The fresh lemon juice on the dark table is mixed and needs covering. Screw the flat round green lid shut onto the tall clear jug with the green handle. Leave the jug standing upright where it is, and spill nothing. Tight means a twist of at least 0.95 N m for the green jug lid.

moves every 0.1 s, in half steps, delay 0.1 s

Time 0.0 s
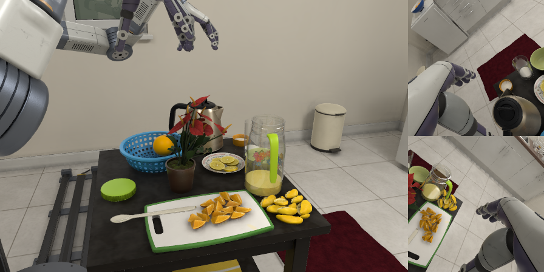C523 R476517400500600500597500523096t515488623i521606624m504606625r487607622l472604602e440523331 L494536522500600500403500477096t515512623i521394624m504394625r487393622l472396602e421538559

hold
Lt500501499i500498499
Lt500508497i500491496m500495498r500498499
Lt499515492i500484491m500490494r500492495l499495497
Lt500520487i500479485m500482487r500485490l499489492
Lt500517487i500483488m500482486r500483488l498483485
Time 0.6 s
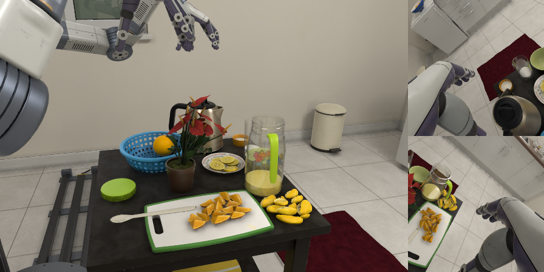C523 R476517400500600500597500523096t515488623i521606624m504606625r487607622l472604602e440523331 L494536522500600500403500477096t515520620i521388622m504389623r487390620l472395602e421538559

Lt500510491i500490490
Lt500505494i500495494m500493494r500492494
Li500498497m500497498r500494495l500496495
Lt500499500i500501501m500500501r500498499l500498498
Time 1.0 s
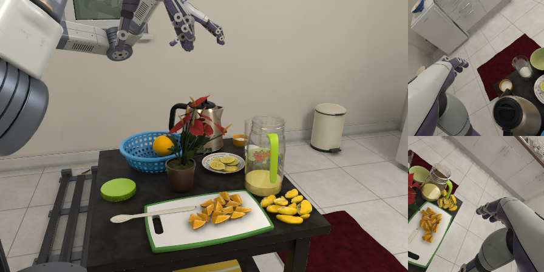C523 R476517400500600500597500523096t515488623i521606624m504606625r487607622l472604602e440523331 L494536522500600500403500477096t515536607i521371608m504371609r487373608l470379589e421538559

L490510490t500492508i500512510m500511510r500512509l502505505e492498510
L473526475500502500500t500488510i500513510m500512510r500512510l501505505e483502517
L454544458500504500500t500489508i500507505m500509506r500506504e475504525
L442560446500506500500t500494504i500503501r500503502l500504504e473514523
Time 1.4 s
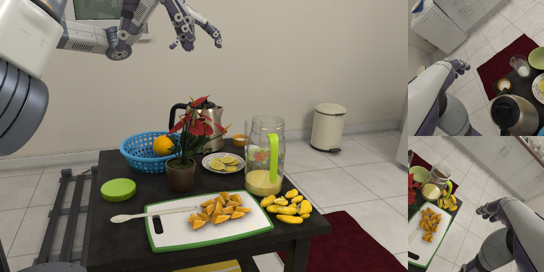C523 R476517400500600500597500523096t515488623i521606624m504606625r487607622l472604602e440523331 L492538520500600500402500478096t515529613i521380615m504378616r487380613l472382592e419538561

L436566441500506500500t500498501i500504502m500502500e475528513
L438566441t500505497i500502502m500502502e482540501
L438566439498504502500t500502499r500501501
L436566439498506502500t500499500
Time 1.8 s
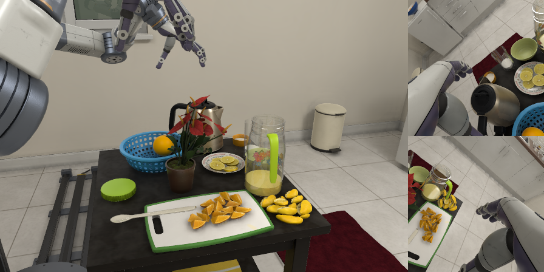C523 R476517400500600500597500523096t515488623i521606624m504606625r487607622l472604602e440523331 L480551508501600500402501481096t515524616i521384618m504383618r487382615l472386595e414543563

L436564439500508502500t500497502e490524498
L436562441500506500500t500492503i500505502m500503501e492516500
L436562441500504500500t500500501i500501500m500500499e496522490
L435564437500506502500t500501500m500499500e499538478
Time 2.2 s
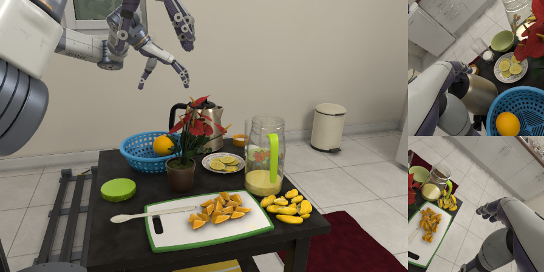C523 R476517400500600500597500523096t515488623i521606624m504606625r487607622l472604602e440523331 L466564496501600500401501485096t515522617i521385619m504384620r487383616l472386596e412550563

L437564435500506502500t500502499e503544468
L439566435500506502500e504546464
L445566434500506500500
L447564432
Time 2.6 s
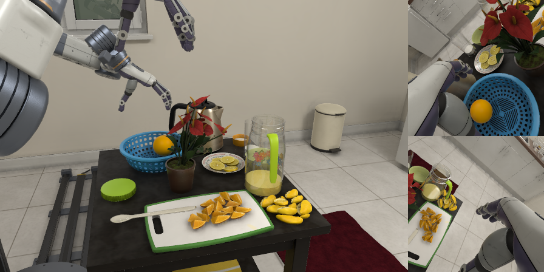C523 R476518400500600500597500523096t515488623i521606624m504606625r487607622l472604602e440523331 L453577483500600500401500489096t515522617i521385618m504383620r487383616l472386596e412558557

L451564426500504500500
L457564422500504500500
L467560423500504500500
L475554423500504500500e511534436
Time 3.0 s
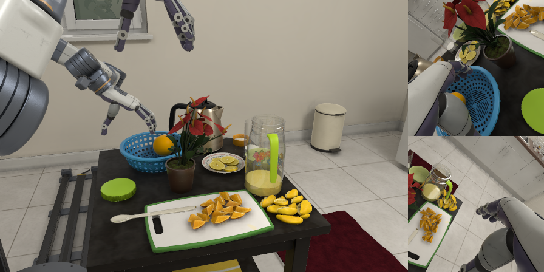C523 R476517400500600500597500523096t515488623i521606624m504606625r487607622l472604602e440523332 L443591468501600500400501492096t515522617i521385618m504383620r487383616l472386596e413568545

L483544433e510524444
L488534447498502502500e506518456
L491520470498502502500
L497508488
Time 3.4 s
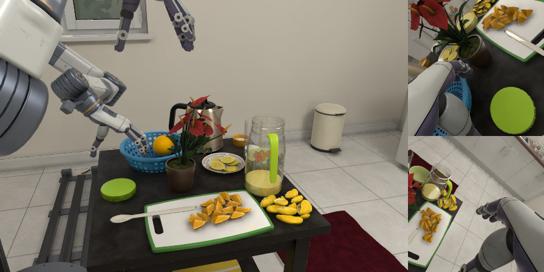C523 R476518399500600500597500523096t515488623i521606624m504606625r487607622l472604602e440523331 L439600454500600500400500494096t515522617i521385618m504383620r487383616l472386596e415574533

hold
L500500500
hold
L500506498
L498530490
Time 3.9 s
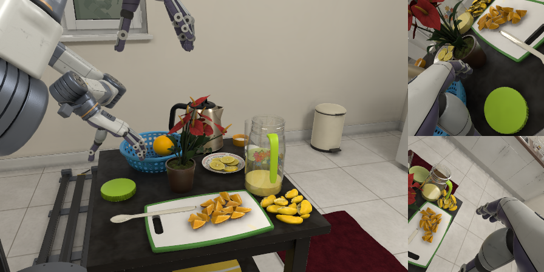C523 R476517400500600500597500523096t515488623i521606624m504606625r487607622l472604602e440523331 L438601452500600500400500495096t515522617i521385618m504383620r487383616l472386596e415575532

L499558484
L499586484
L499592488e476522501
L498572494e484514501
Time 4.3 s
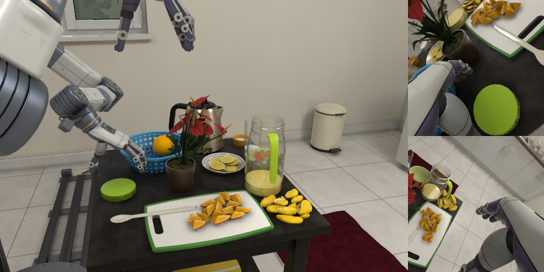C523 R476517400500600500597500523096t515488623i521606624m504606625r487607622l472604602e440523331 L438612450500600500400500495096t515522617i521385618m504383620r487383616l472386596e412578531

L500538498
L500514500
hold
hold
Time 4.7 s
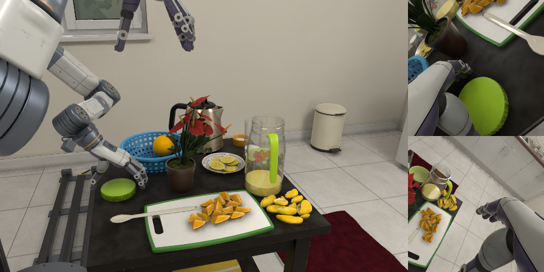C523 R476517400500600500597500523096t515488623i521606624m504606625r487607622l472604602e441523332 L438622449500600500400500495096t515522617i521385618m504383620r487383616l472386596e409580531

Lm500503501r500502501l500501501
Lt500490506i500510507m500513506r500513506l500511508
Lt500489506m500513505
Li500511506m500512504r500511504l501512507
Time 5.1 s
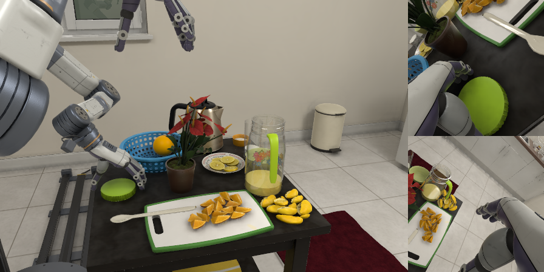C523 R476517400500600500597500523096t515488623i521606624m504606625r487607622l472604602e440523332 L438622449500600499400500495096t515518620i521389621m504391623r487390620l471393600e409581531

Lt500487503i500511503m500510501r500511501l501509505
Li500510501m500513500r500512500
Li500512500r500510500l500502501
Lt500497501i500502501m500500501r500501500l500501500
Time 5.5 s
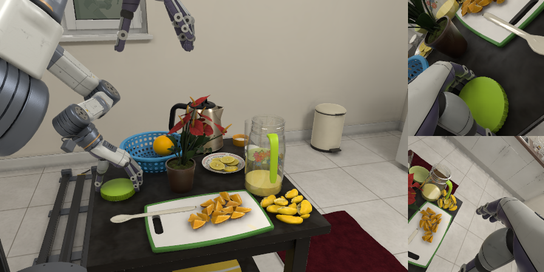C523 R476517400500600500597500523096t515488623i521606624m504606625r487607622l472604602e440523332 L438622449500600499400500495091t515508624i521402625m504403625r488405622l472403606e409581531

Lt500479504i500507503m500501501
Lt501463502i499514503m500505500
Lt501464502i499519503m500509500
L500486500t501463502i499525501m501515499r500504500l500503502
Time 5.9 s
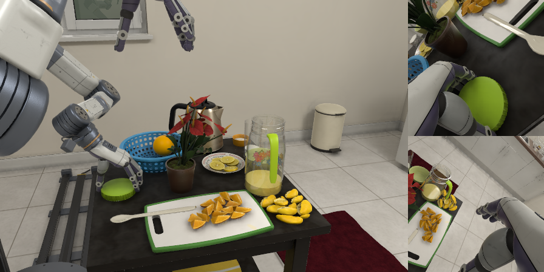C523 R476517400500600500597500523096t515488623i521606624m504606625r487607622l472604602e440523332 L438622449500600499400500495089t515504625i522400626m503401626r487404622l472404606e409581531

L500460500m501516499r500506500
L502432500t501464501
L508412502t501461502i498521501m501513500r501505500e532476489
L512406503e537470488
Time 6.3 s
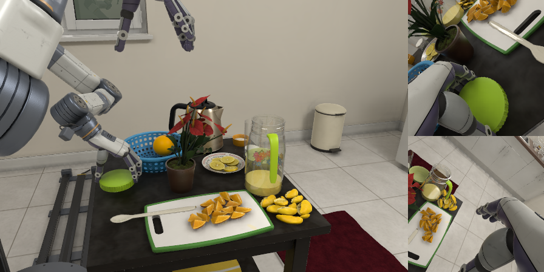C523 R476517400500600500597500523096t515488623i521606624m504606625r487607622l472604602e440523332 L438612449500600499400500495088t515506625i522403626m503403625r487407621l472407608e411579530

L514410503e535470485
L512422503e531476483
L512436503e527480485
L508458500
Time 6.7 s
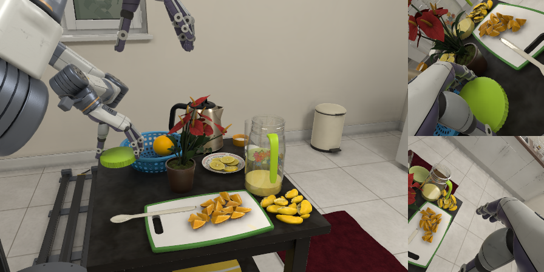C523 R476518400500600500597500523096t515488623i521606624m504606625r487607622l472604602e440523331 L441595450500600499400500495089t515506625i522403626m503403625r487407621l472407608e418574528

L504482500
hold
hold
L500500500
B500499499
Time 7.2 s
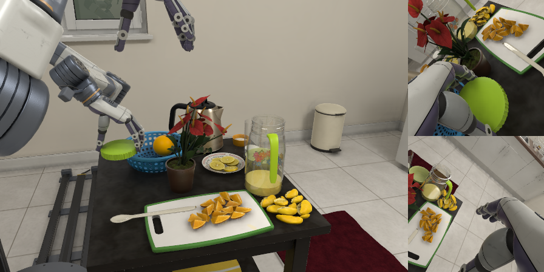C523 R476517400500600500597500523096t515488623i521606624m504606625r487607622l472604602e441523332 L442591450500600499400500495089t515506625i522403626m503403625r487407621l472407608e420572526

B500491496
B500478490
B500463483
B501450477
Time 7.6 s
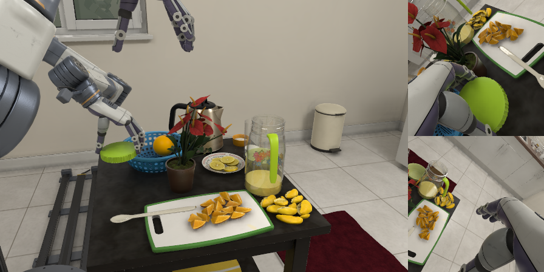C523 R476517393500600499598500521096t515488623i521606624m504606625r487607622l472604602e440523327 L443591443500600499400500497089t515506625i522403626m503403625r487407621l472407608e422572522

B502442473
Lt500462502m502513500r501505500 B503439471
B504442472
B505447475
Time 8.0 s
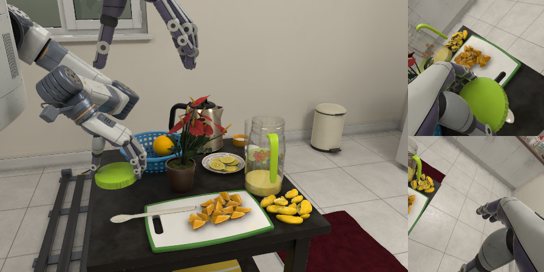C523 R477518358500600500599500513096t515488623i521606624m504606625r487607622l472604602e436523298 L449591411500600500400500505089t515506625i522403626m504403625r487408621l472407608e433572494

B505456479
B504467484
B502483491
hold
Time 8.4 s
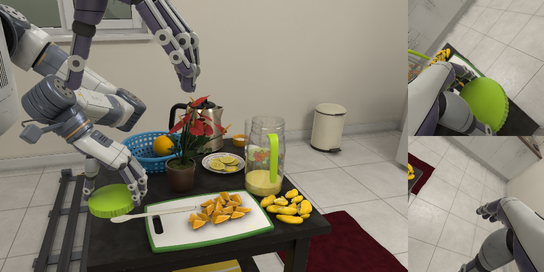C523 R478518334500600501600500507096t515488623i521606624m504606625r487607622l472604602e433523274 L452591389500600500401500510089t515506625i522403626m504403625r487408621l472407608e443572470

hold
hold
hold
hold
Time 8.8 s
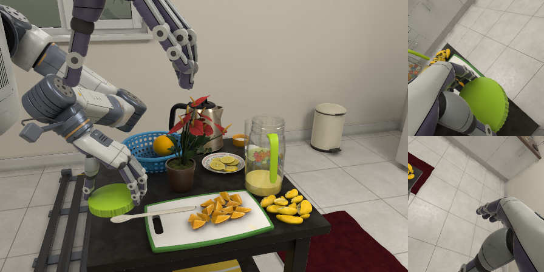C523 R478517336500600500600500507096t515488623i521606624m504606625r487607622l472604602e432523273 L452591390500600499401500510089t515506625i522403626m504403625r487408621l472407608e443572469

hold
hold
Lt500463502i497522501
hold
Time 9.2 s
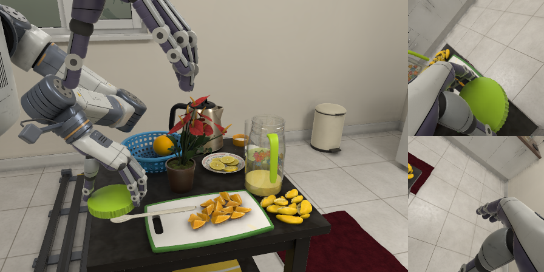C523 R478517335500600500600500507096t515488623i521606624m504606625r487607622l472604602e432523273 L452591389500600499401500510089t515506625i522403626m504403625r487408621l472407608e443572469

hold
hold
Rt500497499i500504498m500502499
Rt499489495i500513494m500509496r500505498l500502499
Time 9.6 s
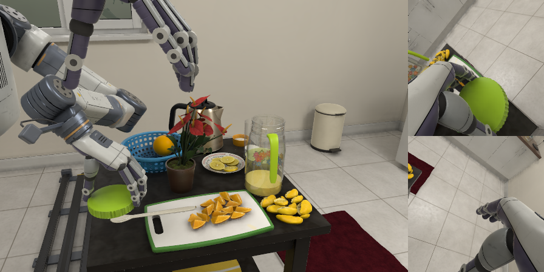C523 R478518334500600500600500507096t515488623i521606624m504606625r487607622l472604602e432523273 L452591389500600500401500510089t515506625i521403626m504403625r487408621l472407608e443572469

Rt498482490i500520487m500517490r500511493l499507495
Rt502481486i500520485m500518487r500520487l498515488
Rt500486488i500512489m500511490r500515489l498516485
Rt501493492i500507493m500509492l499512489
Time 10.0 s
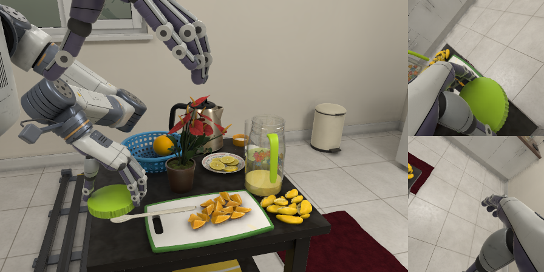C523 R478517334500600500600500507096t515468611i521625611m504624614r487622612l471614595e432523273 L452591389500600500401500510089t515506625i521403626m504403625r487408621l472407608e443572469

Rt498497497i500503497r500506494
Rt500499499l499504495
R502502502502500500500t500503504i500495505m500495505r500495504l501496504 L504498502500498500500
R515514519508500500500t501510508i500495504m500495504r500495504l501497504e494498496 L522490511500490500500e514482507
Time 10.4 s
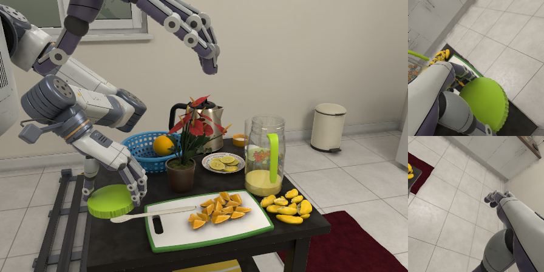C523 R478517335500600500600500507096t514464607i521630607m504630608r487630605l470623586e432523273 L452591389500600500401500510089t515506625i521403626m504403625r487408621l472407608e443572469

R530530537516500503500t500505505i500494505m500494505r500495504l501498503e490494494 L541478522500482500500e533454515
R544544554524500503500t500504503i500494505m500494505r500496503l501497503e498502498 L561468531500472500500e547426522
R553552564530500503500m500495504e510522508 L575462537500466500500e549414524
R557556570532498501500t500502501 L580458539500464500500e541416524
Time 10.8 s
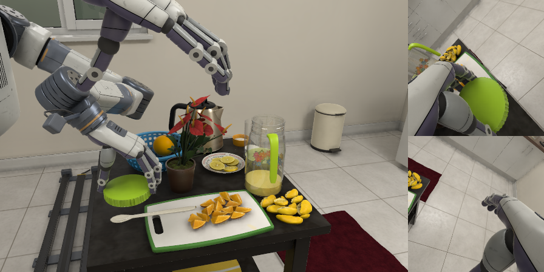C523 R484524344499599513600500507096t515471613i521622614m504622616r487622611l471618591e432523273 L461586394500600499400500495089t515506625i521403626m504403625r487408621l472407608e449564471

R557556572532498501500t500502501r500499501e527552525 L578458537500464500500e531426521
R557556572532500501500t500501500i500497501m500499500e529560531 L576458539500464500500e525428517
R557558572532500503500i500499500m500500499 L576458541500464500500e521432517
R555560572532500503500t500500501m500500499 L576458541500464500500e517436515
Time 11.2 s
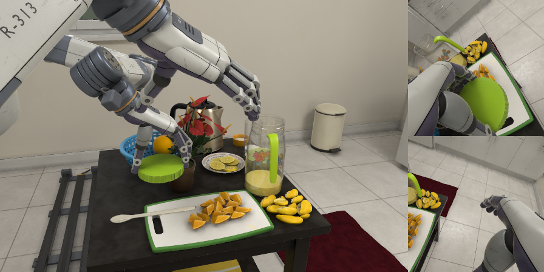C523 R496535359497594534600501508096t515473614i521619616m504620617r487621613l472617592e437532278 L478577402500600499405500469089t515506625i521403626m504403625r487408621l472407608e456548476

R555560572532500501500t500500501m500501500 L576458541500464500500e513440515
R555558570532500501500 L574460543502466500500e513428513
R557558570532500501500i500501500 L574462545502466500500e514412509
R557560570532500503500 L572466545500464500500e510410506
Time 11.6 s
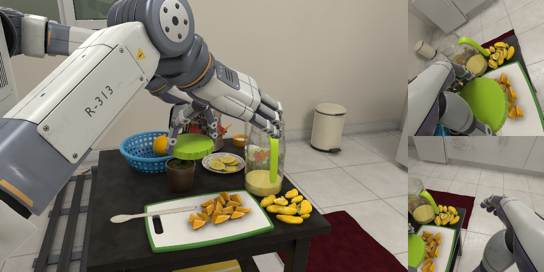C523 R508547375494584554600501509096t515473615i521619616m504621616r487621613l472617592e441544285 L494569411499600500416499446089t515506625i521403626m504403625r487408621l472407608e459534479

R557560570532500503500t500500499 L572468547500464500500e506410506
R555560572532500501500 L572468553500464498500e500412504
R555560572532502501500 L572470555500464498500e498418496
R555560572532502501500 L572472557500464500500t499464502i497521501r501505501e496428490
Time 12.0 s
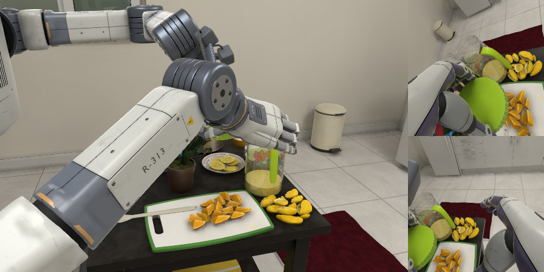C523 R519558390492570571599501510096t515474615i521620616m504621617r487621613l472617592e445555295 L509563421500600500432500426089t515506625i521403626m504403625r487408621l472407608e460515480

R557560572532500503500 L572474559500464500500e499452484
R555562572532500503500 L567478561500464498500
R557562574534500503500 L567480565500464498500
R555560574532502501500 L565484567500466500500
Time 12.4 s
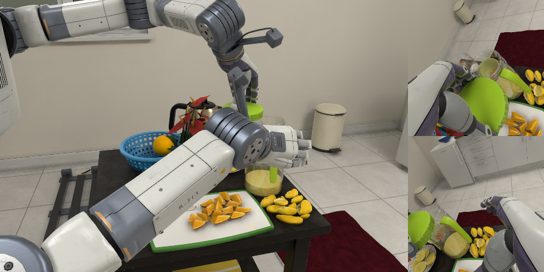C523 R530570406490552585599501511096t515474614i521620616m504621617r487621613l472617592e448566310 L523557434500600499454499411089t515507625i521403626m504403625r487408622l472407608e460505477

R555560572532502501500 L565486567502466500500
R551558568530500503500 L561488563502466500500
R550552560526500503500e514508605 L556490556502470498500
R540540550520502501500e512498591 L544492546500476498500
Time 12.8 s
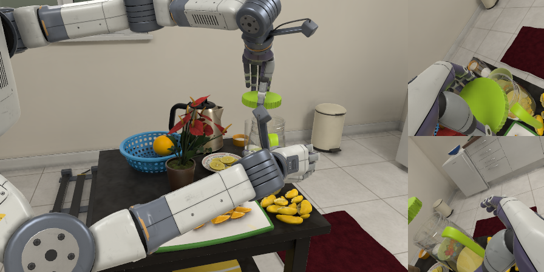C523 R541581420488532594599500512096t515474614i521620616m504621617r487621613l472617592e450572330 L537554447499600499477499403089t515507625i521403626m504403625r487408622l472407608e462506471

R528530537516502501500 L531492535500482498500
R513518523 L517494519
L506498506
R502500500500502500500 L500500500502500500500
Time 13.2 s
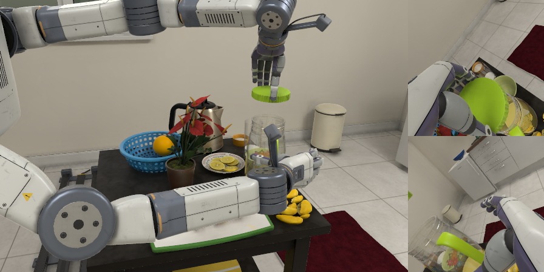C523 R546586427489523597599500512096t515474614i521620616m504621617r487621613l472617592e452571346 L542553454500600499488499401089t515507625i521403626m504403625r487408622l472407608e463507463

hold
R500500500
Lr501503500
R495502512t500502502i500497501m500499500r500497502l500498502 L500508500
R488510536500502500500t500507504i500494503m500497501 L498520500
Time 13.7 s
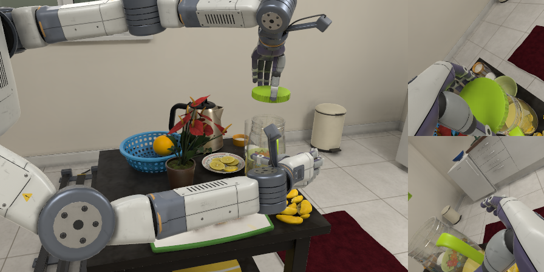C523 R546586427489523597599500511096t515474614i521620616m504621617r487621613l472617592e452572346 L542553454500600500488500401089t515507625i521403626m504403625r487408622l472407608e463507462

R483516561t500503502i500498501m500499500l500498502 L498534502
R485520581500502500500t500506503i500497502m500498501 L498542504
R486520584500502500500t501512504i500494502m500496501e504488552 L498546504
R489516578t500498499i500501500m500498502e510478546 L500542502
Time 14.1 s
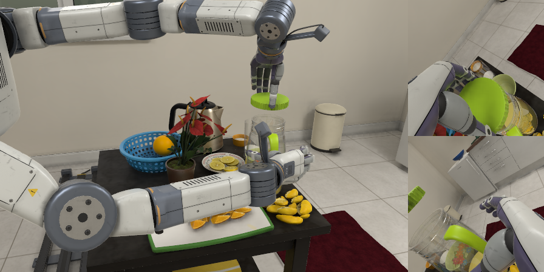C523 R544589438490523597599500510096t515479618i521616618m504619617r488618615l472615594e451572353 L542559454500600500488500401089t515507625i521403626m504403625r487408622l472407608e463510464

R494512556t500499499i500500501m500500501e510478538 L502530500
R496508538t500503501i500498501m500499500e505484530 L500520498
R499506518t500496498i500501499m500501500e503490516 L500512498
R500502508i500503498m500501500 L500504500
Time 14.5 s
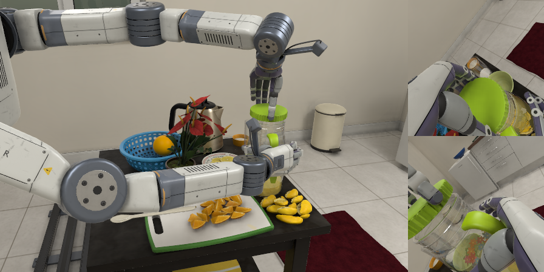C523 R542592451491522597600500510096t515482619i521614619m504617618r488618615l472615595e453568361 L542566454500600500488500401089t515507625i521403626m504403625r487408622l472407608e463514464

hold
hold
Rt500499500
L500500500
L500506500496500500500
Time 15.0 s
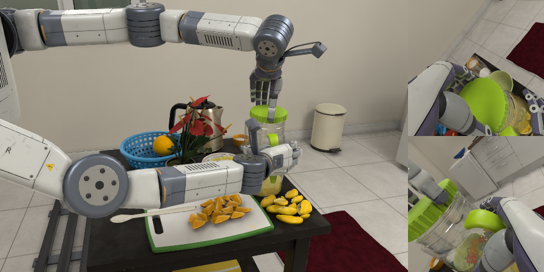C523 R542592452491522597600500509096t515477617i521617617m504618618r488618615l472615595e453567362 L542567454500600500488500401089t515507625i521403626m504403625r487408622l472407608e463514464

L500512500492500500500
L502518502
L500518500t501465502
L500516498
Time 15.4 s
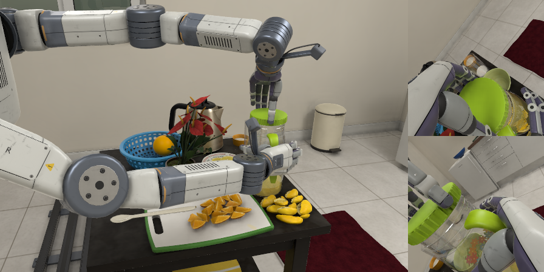C523 R542592452491523597600500509096t515477617i521617617m504618618r488618615l472615595e453567362 L542569454500600496488496401089t515507625i521403626m504403625r487408622l472407608e463515466

L500514498
L500512500
L500512500
hold
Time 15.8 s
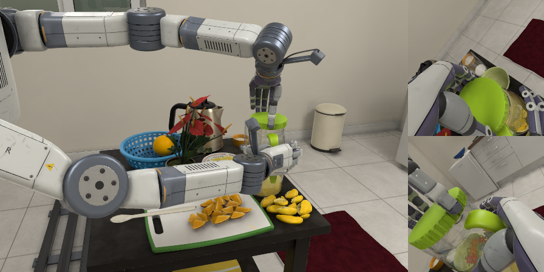C523 R542592452491523597600500509096t515477617i521617617m504618618r488618615l472615595e453567362 L542572454500600497488497401089t515507625i521403626m504403625r488408622l472407608e463517465

R500502500 L500510500
hold
hold
hold
R504500502t500505503i500496503m500495503r500496503l500495504 L500510500498502500500
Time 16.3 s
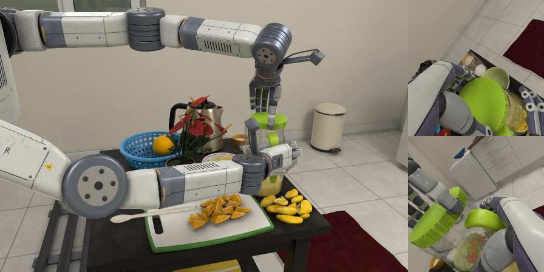C523 R542592451491522597600500509096t515477617i521617617m504618618r488618615l472615595e453568362 L542572454500600497488497401089t515507625i520403626m504403625r488408622l472407608e463517465

R506500502 L500510500498506500500
Ri500495503m500495503r500496503l500495504 L500510498498514502500
Ri500494503m500495503r500495503l500496503 L500510498500524502500t498464502i499520501r501504500
Ri500495503m500496503r500495503l500493504 L502510498500542500500
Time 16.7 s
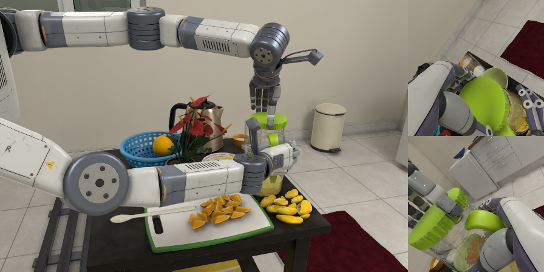C523 R542592452491522597600500509096t515482620i521612621m504612622r488614618l472609599e453567363 L542572454500600496481496402089t516507625i520403626m504403625r488408622l472407608e463517467

Rt500503502i500496503m500495503r500495503l500493504 L502510498500562500500
Rt500505503i500495503m500495502r500495502 L502510498498582502500e478488585
Rt500505503i500494502m500494501r500494501l500500501 L502510496498594502500
Rt500507502i500495501m500495500r500495500 L500510496500600500500
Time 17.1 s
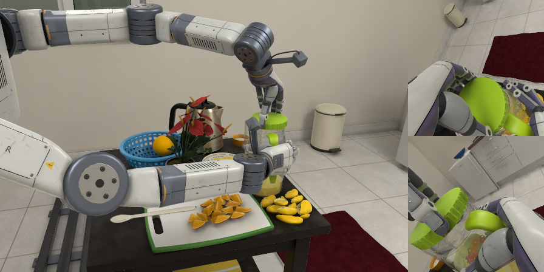C523 R542592452491523597600500509096t515485622i521606624m504606625r488607621l472602603e453567363 L542572454498600497439496421089t515507625i521403626m504403625r488408622l472407608e460515480

Rt500502501i500502500m500495500r500495500 L498510496500602500500
Rt500510503i500495501m500499500r500493500l501495503 L498510496498602502500e465508571
Rt501525506i500487503m500495501r500497501 L496510496498602502500e470514559
Rt501540506i500479504m500491501r500495501 L496510496500598500500e474520545
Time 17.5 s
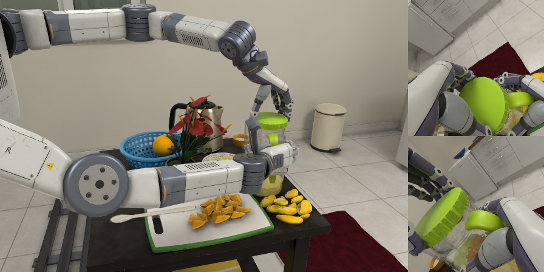C523 R542592452491523597600500509096t515484621i521603625m504604625r488602621l472600605e453567363 L542572453496600499402496480089t515507625i521403625m504403625r488408622l472407608e454515497

Rt501545506i499479504m500488501r500493501 L496510496500592500500t498465502i499521501e485522527
Rr500493501 L496510496498588502500
Ri499477503m500487501r500492502 L496510498498588502500
L496512498498590500500
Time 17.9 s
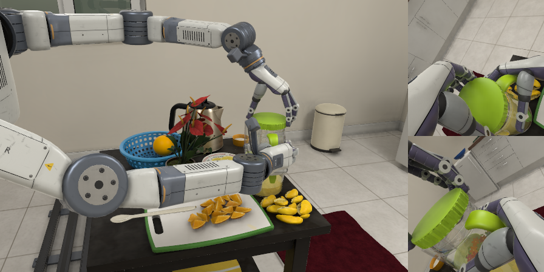C523 R542591452491522597600499509096t515489624i521602625m504603625r487603621l473598606e453567363 L542572453496600502410496542089t513507624i521403625m504403625r488407622l472407608e450519502

L494512498500592500500t502466502r500505501
L494510498500588502500
Ri500479503r501494501 L496510498500576502500
L496510498500558502500t503465502r501503500
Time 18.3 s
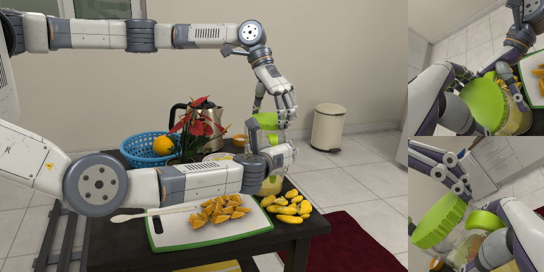C523 R542591452491522597600499509096t515489623i521601625m504603626r487602622l473598606e453567363 L541572453498600503451496587089t512507624i521404625m504403625r487408622l472407608e454525496

L496510498500532502500
hold
hold
L502502500500500500500
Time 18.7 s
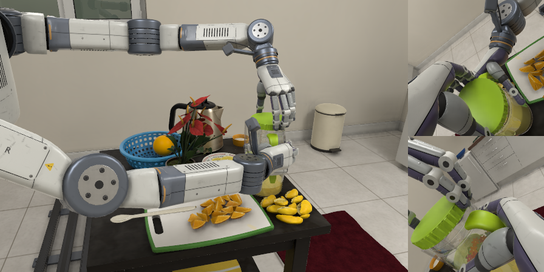C523 R542591452491522597600500509096t515489623i521601625m504603626r488602622l473598606e453567363 L541572453499600503468497595089t513507624i521404625m504404625r487408622l472407608e458525488

Lt504464503i498519501
Rt499539503i499479503
hold
hold
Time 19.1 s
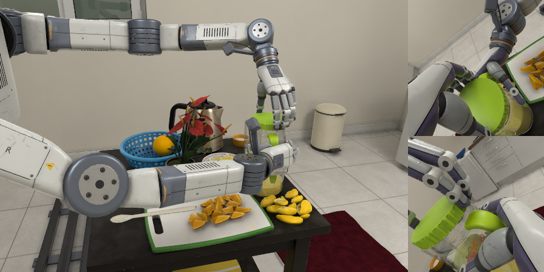C523 R542591452491522597600500509096t515489623i521601625m504603626r488602622l473598606e453567363 L541572453499600503468497595089t513508624i521404625m504404625r487408622l472407608e458525488

L502502500t504465503m501512501
hold
hold
L500502500
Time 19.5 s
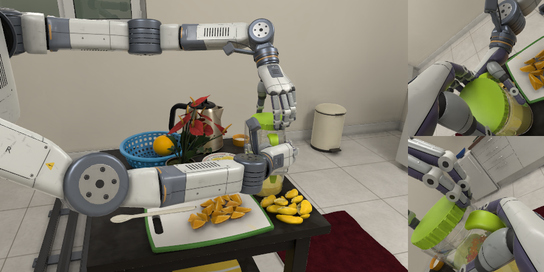C523 R542591452491522597600500510096t515489623i521601625m504603626r488602622l473598606e453567363 L542572453499600503468497595089t514508624i521404625m504404626r487408622l472407608e458525487

L500504500t502479503i499512501m500507500r500502500
L498508498500502502500t500497501i500502500m500501500r500501500
L496510498500494502500t500502500i500498500m500498500r500498500l500498499
L498510500500474502500t500503499i500497500m501496500r500496500l500497499
L498508502500450502500t501505498i500492499m501489499r500487500l500491496
L500504504500428500500t502510494i500487496m500487497r500484497l500487493
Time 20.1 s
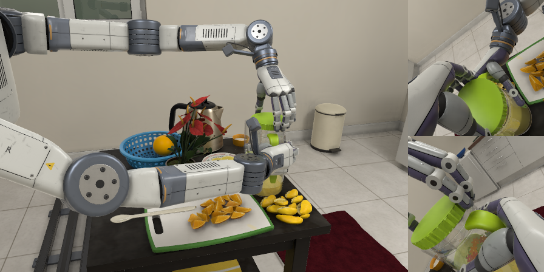C523 R542591452491522597600500510096t515489623i521601625m504603626r488602622l473598606e453567363 L541573453498600503462496592095t513511623i521402625m504401626r487406622l472405607e457526490

L500500502498416498500t501508496i500490496r500486497l500490494e467482567
L502498502498414498500t501502499l500494496
L502500500498414498500l500496497
L502502500498412498500l500498498e496484510
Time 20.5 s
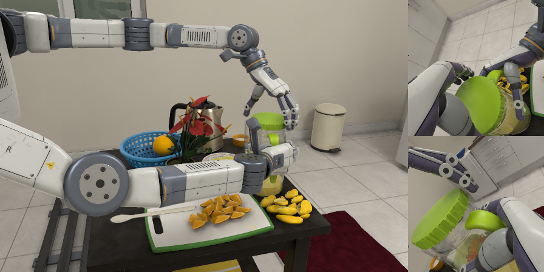C523 R543591452491523597600500509096t515489623i521601625m504603626r488602622l473598606e453567363 L541573453497600502419496558096t515519619i521390621m504389623r487389619l473395602e450523502

L502500500498410498500
L502500502500406498500
L502500502500402498500
Rt499538503r500493501 L502500500500402500500
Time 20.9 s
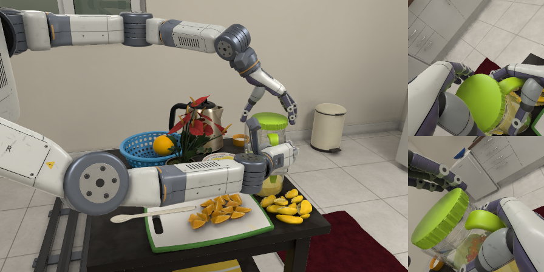C523 R543591452491522597600500509096t515489623i521601625m504603626r488602622l473598606e453567363 L541574453498600500400498499096t515517620i521389621m504389623r487389619l473396602e450520502

L502500500502400500500l499497498e537490429
L502500500502400500500
L502500502502400500500
L502502502502412502500
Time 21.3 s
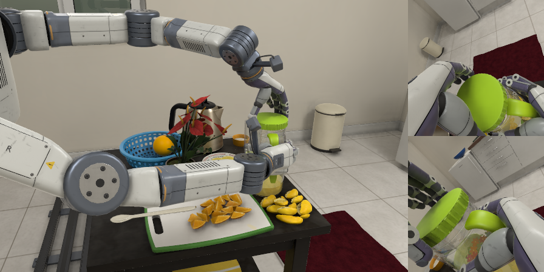C523 R543591452491522597600500509096t515489623i521601625m504603626r488602622l473598606e453567363 L541573453500600499425499434096t515517620i521389621m504389623r487389619l473396602e457519490

L500502500502428502500
L498502500502452502500
hold
hold
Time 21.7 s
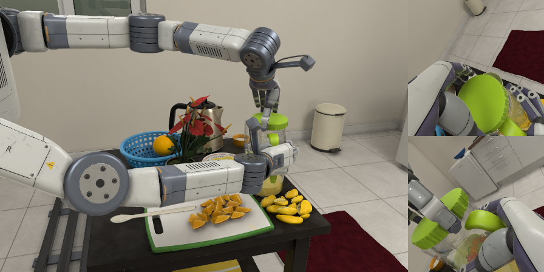C523 R543591452491522597600500510096t515489623i521601625m504603626r488602622l473598606e453567363 L542573454500600500467500406096t515517620i521389621m504389623r487389619l473396602e462520474

Rt498537503r501492501
hold
hold
Lt500499501m500502501r501502501l498495497
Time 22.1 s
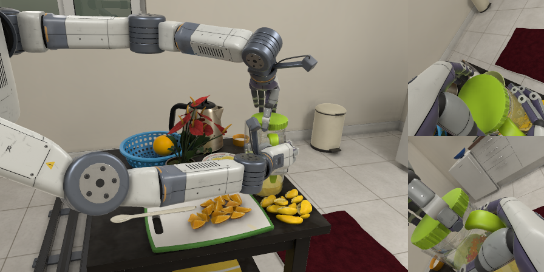C523 R543591452491522597600500509096t515489623i521601625m504603626r488602622l473598606e453567363 L542573454500600500468500405096t515517620i521389621m504389623r487389619l473396602e462521473

L504500500t500488504i500510504m500513502r501513502l499510505
L506498500500504500500m500513502r500513502l500510505
L504498500500508500500t500488502i500509503m500510501r500510501l500508504e500490506
L502498502500516500500t500495501i500509501m500506501r500506500
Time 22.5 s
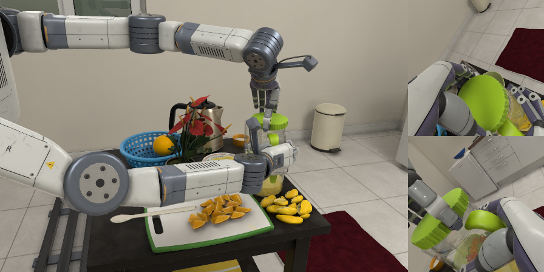C523 R543591452491522597600500509096t515489623i521601625m504603626r488602622l473598606e453567363 L542573454500600500468500405096t515509624i521397624m504399625r488399621l472402606e462520472

L502500502500532500500t500503499i500505501m500502500r500505500l500501501
L502502500498552500500t499487502i500510502m501506500
L500502498498572500500t499470502i500516503m501509500
L500502498500588500500t499464501i500519502m501510500e470494587
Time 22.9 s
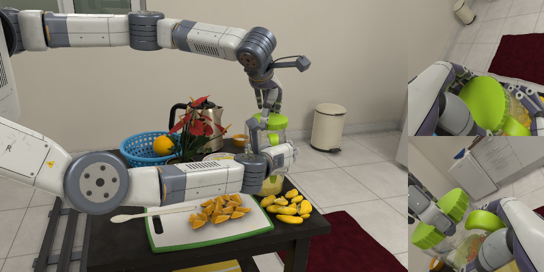C523 R543591452491522597600500509096t515489623i521601625m504603626r488602622l473598606e453567363 L542573454500600500448500415091t516508623i521401625m503402625r488406621l472404607e460519480

L500502498500592500500t500465501i500521501m501516499r500501500l500501500
L500504498498594500500t500461502i499526500m501518499r500507500l500506502
L500504498498594500500
L498504500498592500500e472508551
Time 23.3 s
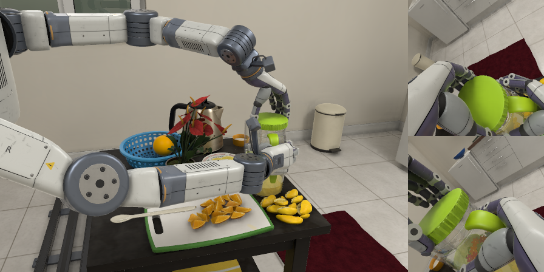C523 R543591452491522597600500509096t515489623i521601625m504603626r488602622l473598606e453567363 L542573454500600501407500463088t515506624i521402625m503402625r487407621l472407608e454519496

L500506500498580500500
L500506500498564500500
L500506500500550500500
L500506500500542500500
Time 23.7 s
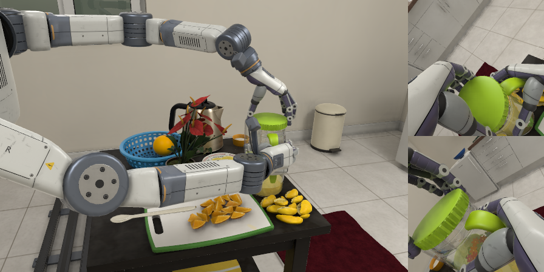C523 R542591452491522597600500509096t515489623i521601625m504603626r488602622l473598606e453567363 L542573454500600500402499519089t515507625i521403625m503403625r487409621l472411609e449521504

L500506500498538500500
Rt498536504i499480503m501487501r500492502 L498506500498532500500
L498506500498530500500
L498506498500528500500t496460501m503516499
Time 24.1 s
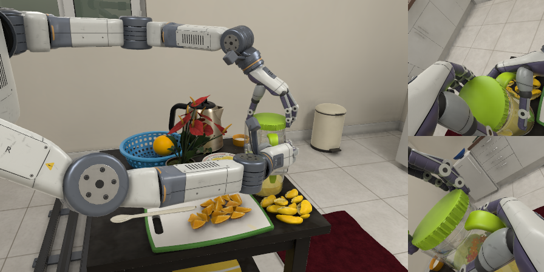C523 R542591452491522597600500509096t515489623i521601625m504602626r488602622l473598606e453567363 L542573454500600501410500545089t518507625i520403625m502403625r487409621l472411609e449523504

L498506498500526500500
L498506496498526500500t492460501r501504500
Ri499481503m500489501r500494501 L498506496498522500500
L498506496498518500500t489460501
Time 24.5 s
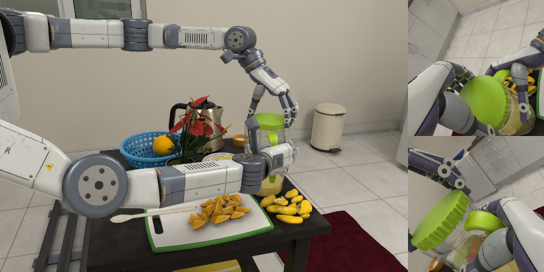C523 R543591452492523597600499508096t515488623i521600626m505602626r488601622l473598606e453568362 L542573454500600501419500558089t521506625i519402625m502403625r487410621l472411609e450525503

L496506496498514500500e502502498
L496506496498514502500t487460500
L496506498498514502500
L496506496498516500500t485460500m505516499r502503500
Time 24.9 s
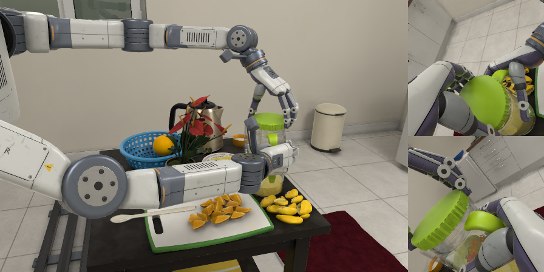C523 R543591452493523597600499507096t515488623i521600626m504602626r488602622l473598606e453568362 L542573454500600501423499564089t521507625i519402625m501403625r487410621l472411609e450525502

L496506496498516500500
L496506496498516500500t483460500i502526501
L496506496498516500500
R502502500500500500500 L502502500500498500500t482460499
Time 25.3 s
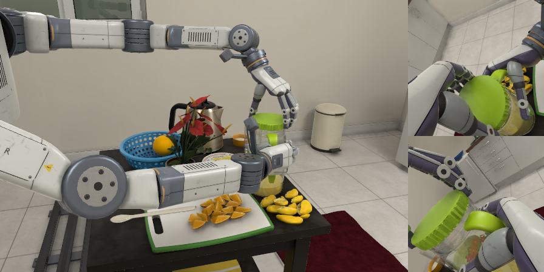C523 R543591452494523597600499507096t516488623i521601626m504602626r488602622l473598606e453568362 L542573454500600501426500568089t519506625i519402625m502403625r487410622l472411609e451526501

hold
hold
Rt495536504m500487501r501493501 Lt489460500i500524500r501504500
hold
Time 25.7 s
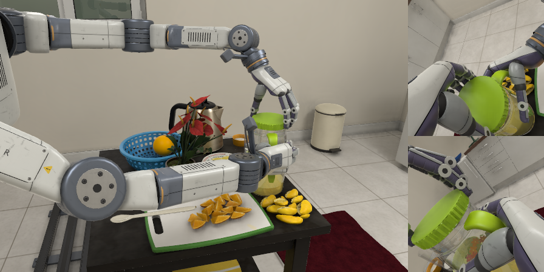C523 R543592452496523597600499504096t516489623i521601625m504602626r488602622l473598606e452569362 L543573454500600502424499565089t513507624i521403625m503402625r488409621l472411609e451525502

R502502500500500500500
Lt491460500
hold
hold
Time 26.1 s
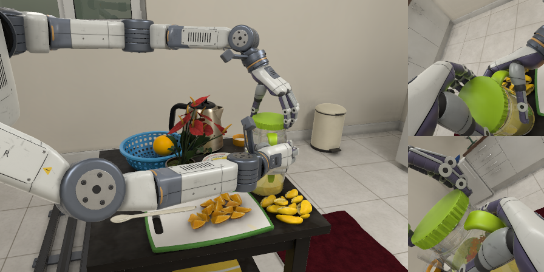C523 R543592452498523597600498502096t516488623i521601625m504602626r488602622l473598606e452569362 L543573454500600502424499565089t512507624i521403625m503402625r487408621l472411609e450525502

R500502496500492502500t495531504i499483503m501490501r501494501 L498500500498500500500t495466502i499520501m502514500r501504500
R498500496500490502500t498512503i500493502m500496501r500498501 L498500500498496500500t497486502i500508501m501506500r500502500
R498500494t500499500i500501500m500501500r500501500l500501500 L498498500t500501500i500499500m500499500r500499500l500499500
R500500490t500496499i500502500m500502500r500502500l500502499e511492486 L500492500500502500500t500502499i500497500m500497500r500497500
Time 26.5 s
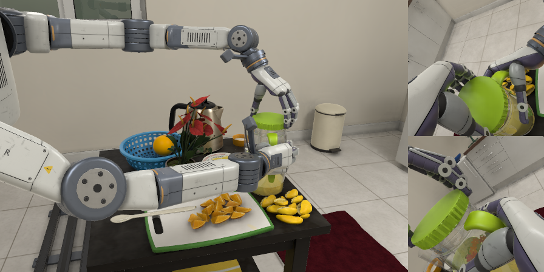C523 R543592452496523597600499504096t516488623i521602625m504603626r488602622l473598606e452569362 L543573454500600501422499563090t512507624i521403625m503402625r487408621l472411609e450525502

R501496480t500495497i500502499m500504498r500504499l500504498e511494472 L500476500500502500500t499503499i500495500m500495500r500495500l500496499
R501492466t499491494i499513493m500514492r500516492l499517488e510498456 L500456500t500511494i500485495m500486496r500479496l500487494
R503482440t499487492i500518489m500511493e507504430 L498436498t502512494i500487495r500481497l500484492
R504478414t499491494i500515490m500511493r500511493e506506406 L498422498t502506497i500493497m501492498r500488497
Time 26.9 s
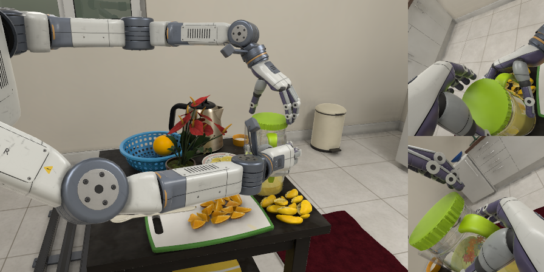C523 R543591448494523597600499506096t516482620i521605624m504609623r488609620l473604603e454568357 L543569454500600501422499563096t512513622i522395624m503395624r487399621l472406607e450523502

R504476396i500506494r500505497l500506495 L500416498t502500500
R504476394i500502498l499505495 L500420498l500496497
R504476402l499504497 L500436500m500501500l500496497
R501480422m500501500l499503497 L500454502
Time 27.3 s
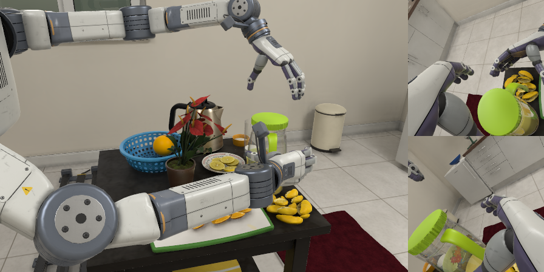C523 R544586429494523597600499506096t515473614i521620615m504620617r488621613l473614595e454569337 L542552454500600501423500563096t515518619i522388620m504387622r487388618l472393601e451516502

R500488454 L500476502
Ll499496497
Ll499497498
hold
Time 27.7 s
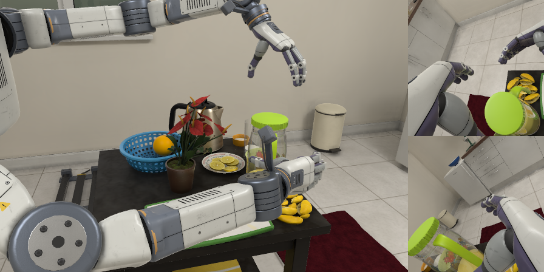C523 R544583418494523597600499506096t515473614i521620615m504621617r488621613l472617592e453569328 L542546454500600501423499563096t515518620i522388621m504388622r487387618l472392600e451513501

hold
L500500498l500501500
Ll500501500
hold
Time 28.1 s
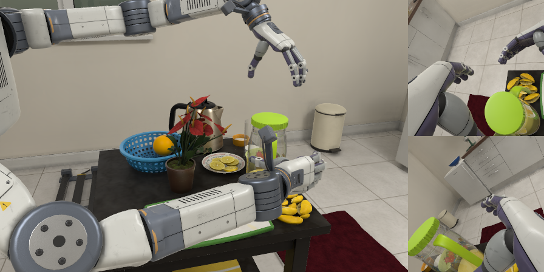C523 R544583418494523597600499507096t515473614i521620615m504621617r488621613l471617592e453569328 L542546454500600501423499563096t515518620i522388621m504388622r487387618l472390598e451513501

hold
hold
hold
hold
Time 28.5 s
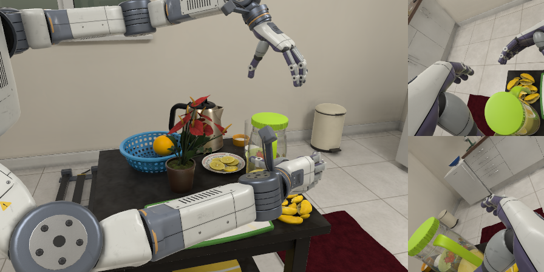C523 R544584418494523597600499507096t515473614i521620615m504621617r488621613l471617592e453569328 L542546454500600501423499563096t515518620i522388621m504388622r487387618l472390598e451513501

hold
hold
hold
hold
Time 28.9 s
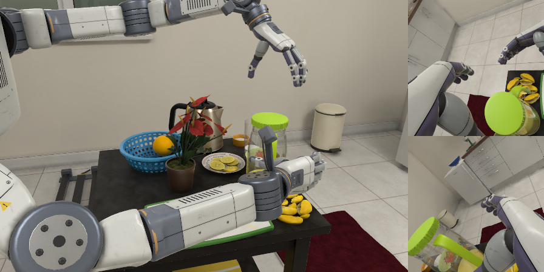C523 R544584418494523597600499507096t515473614i521620615m504621617r488621613l471617592e453569328 L542546454500600501423499563096t515518620i522388621m504388622r487387618l472390598e451513501

done
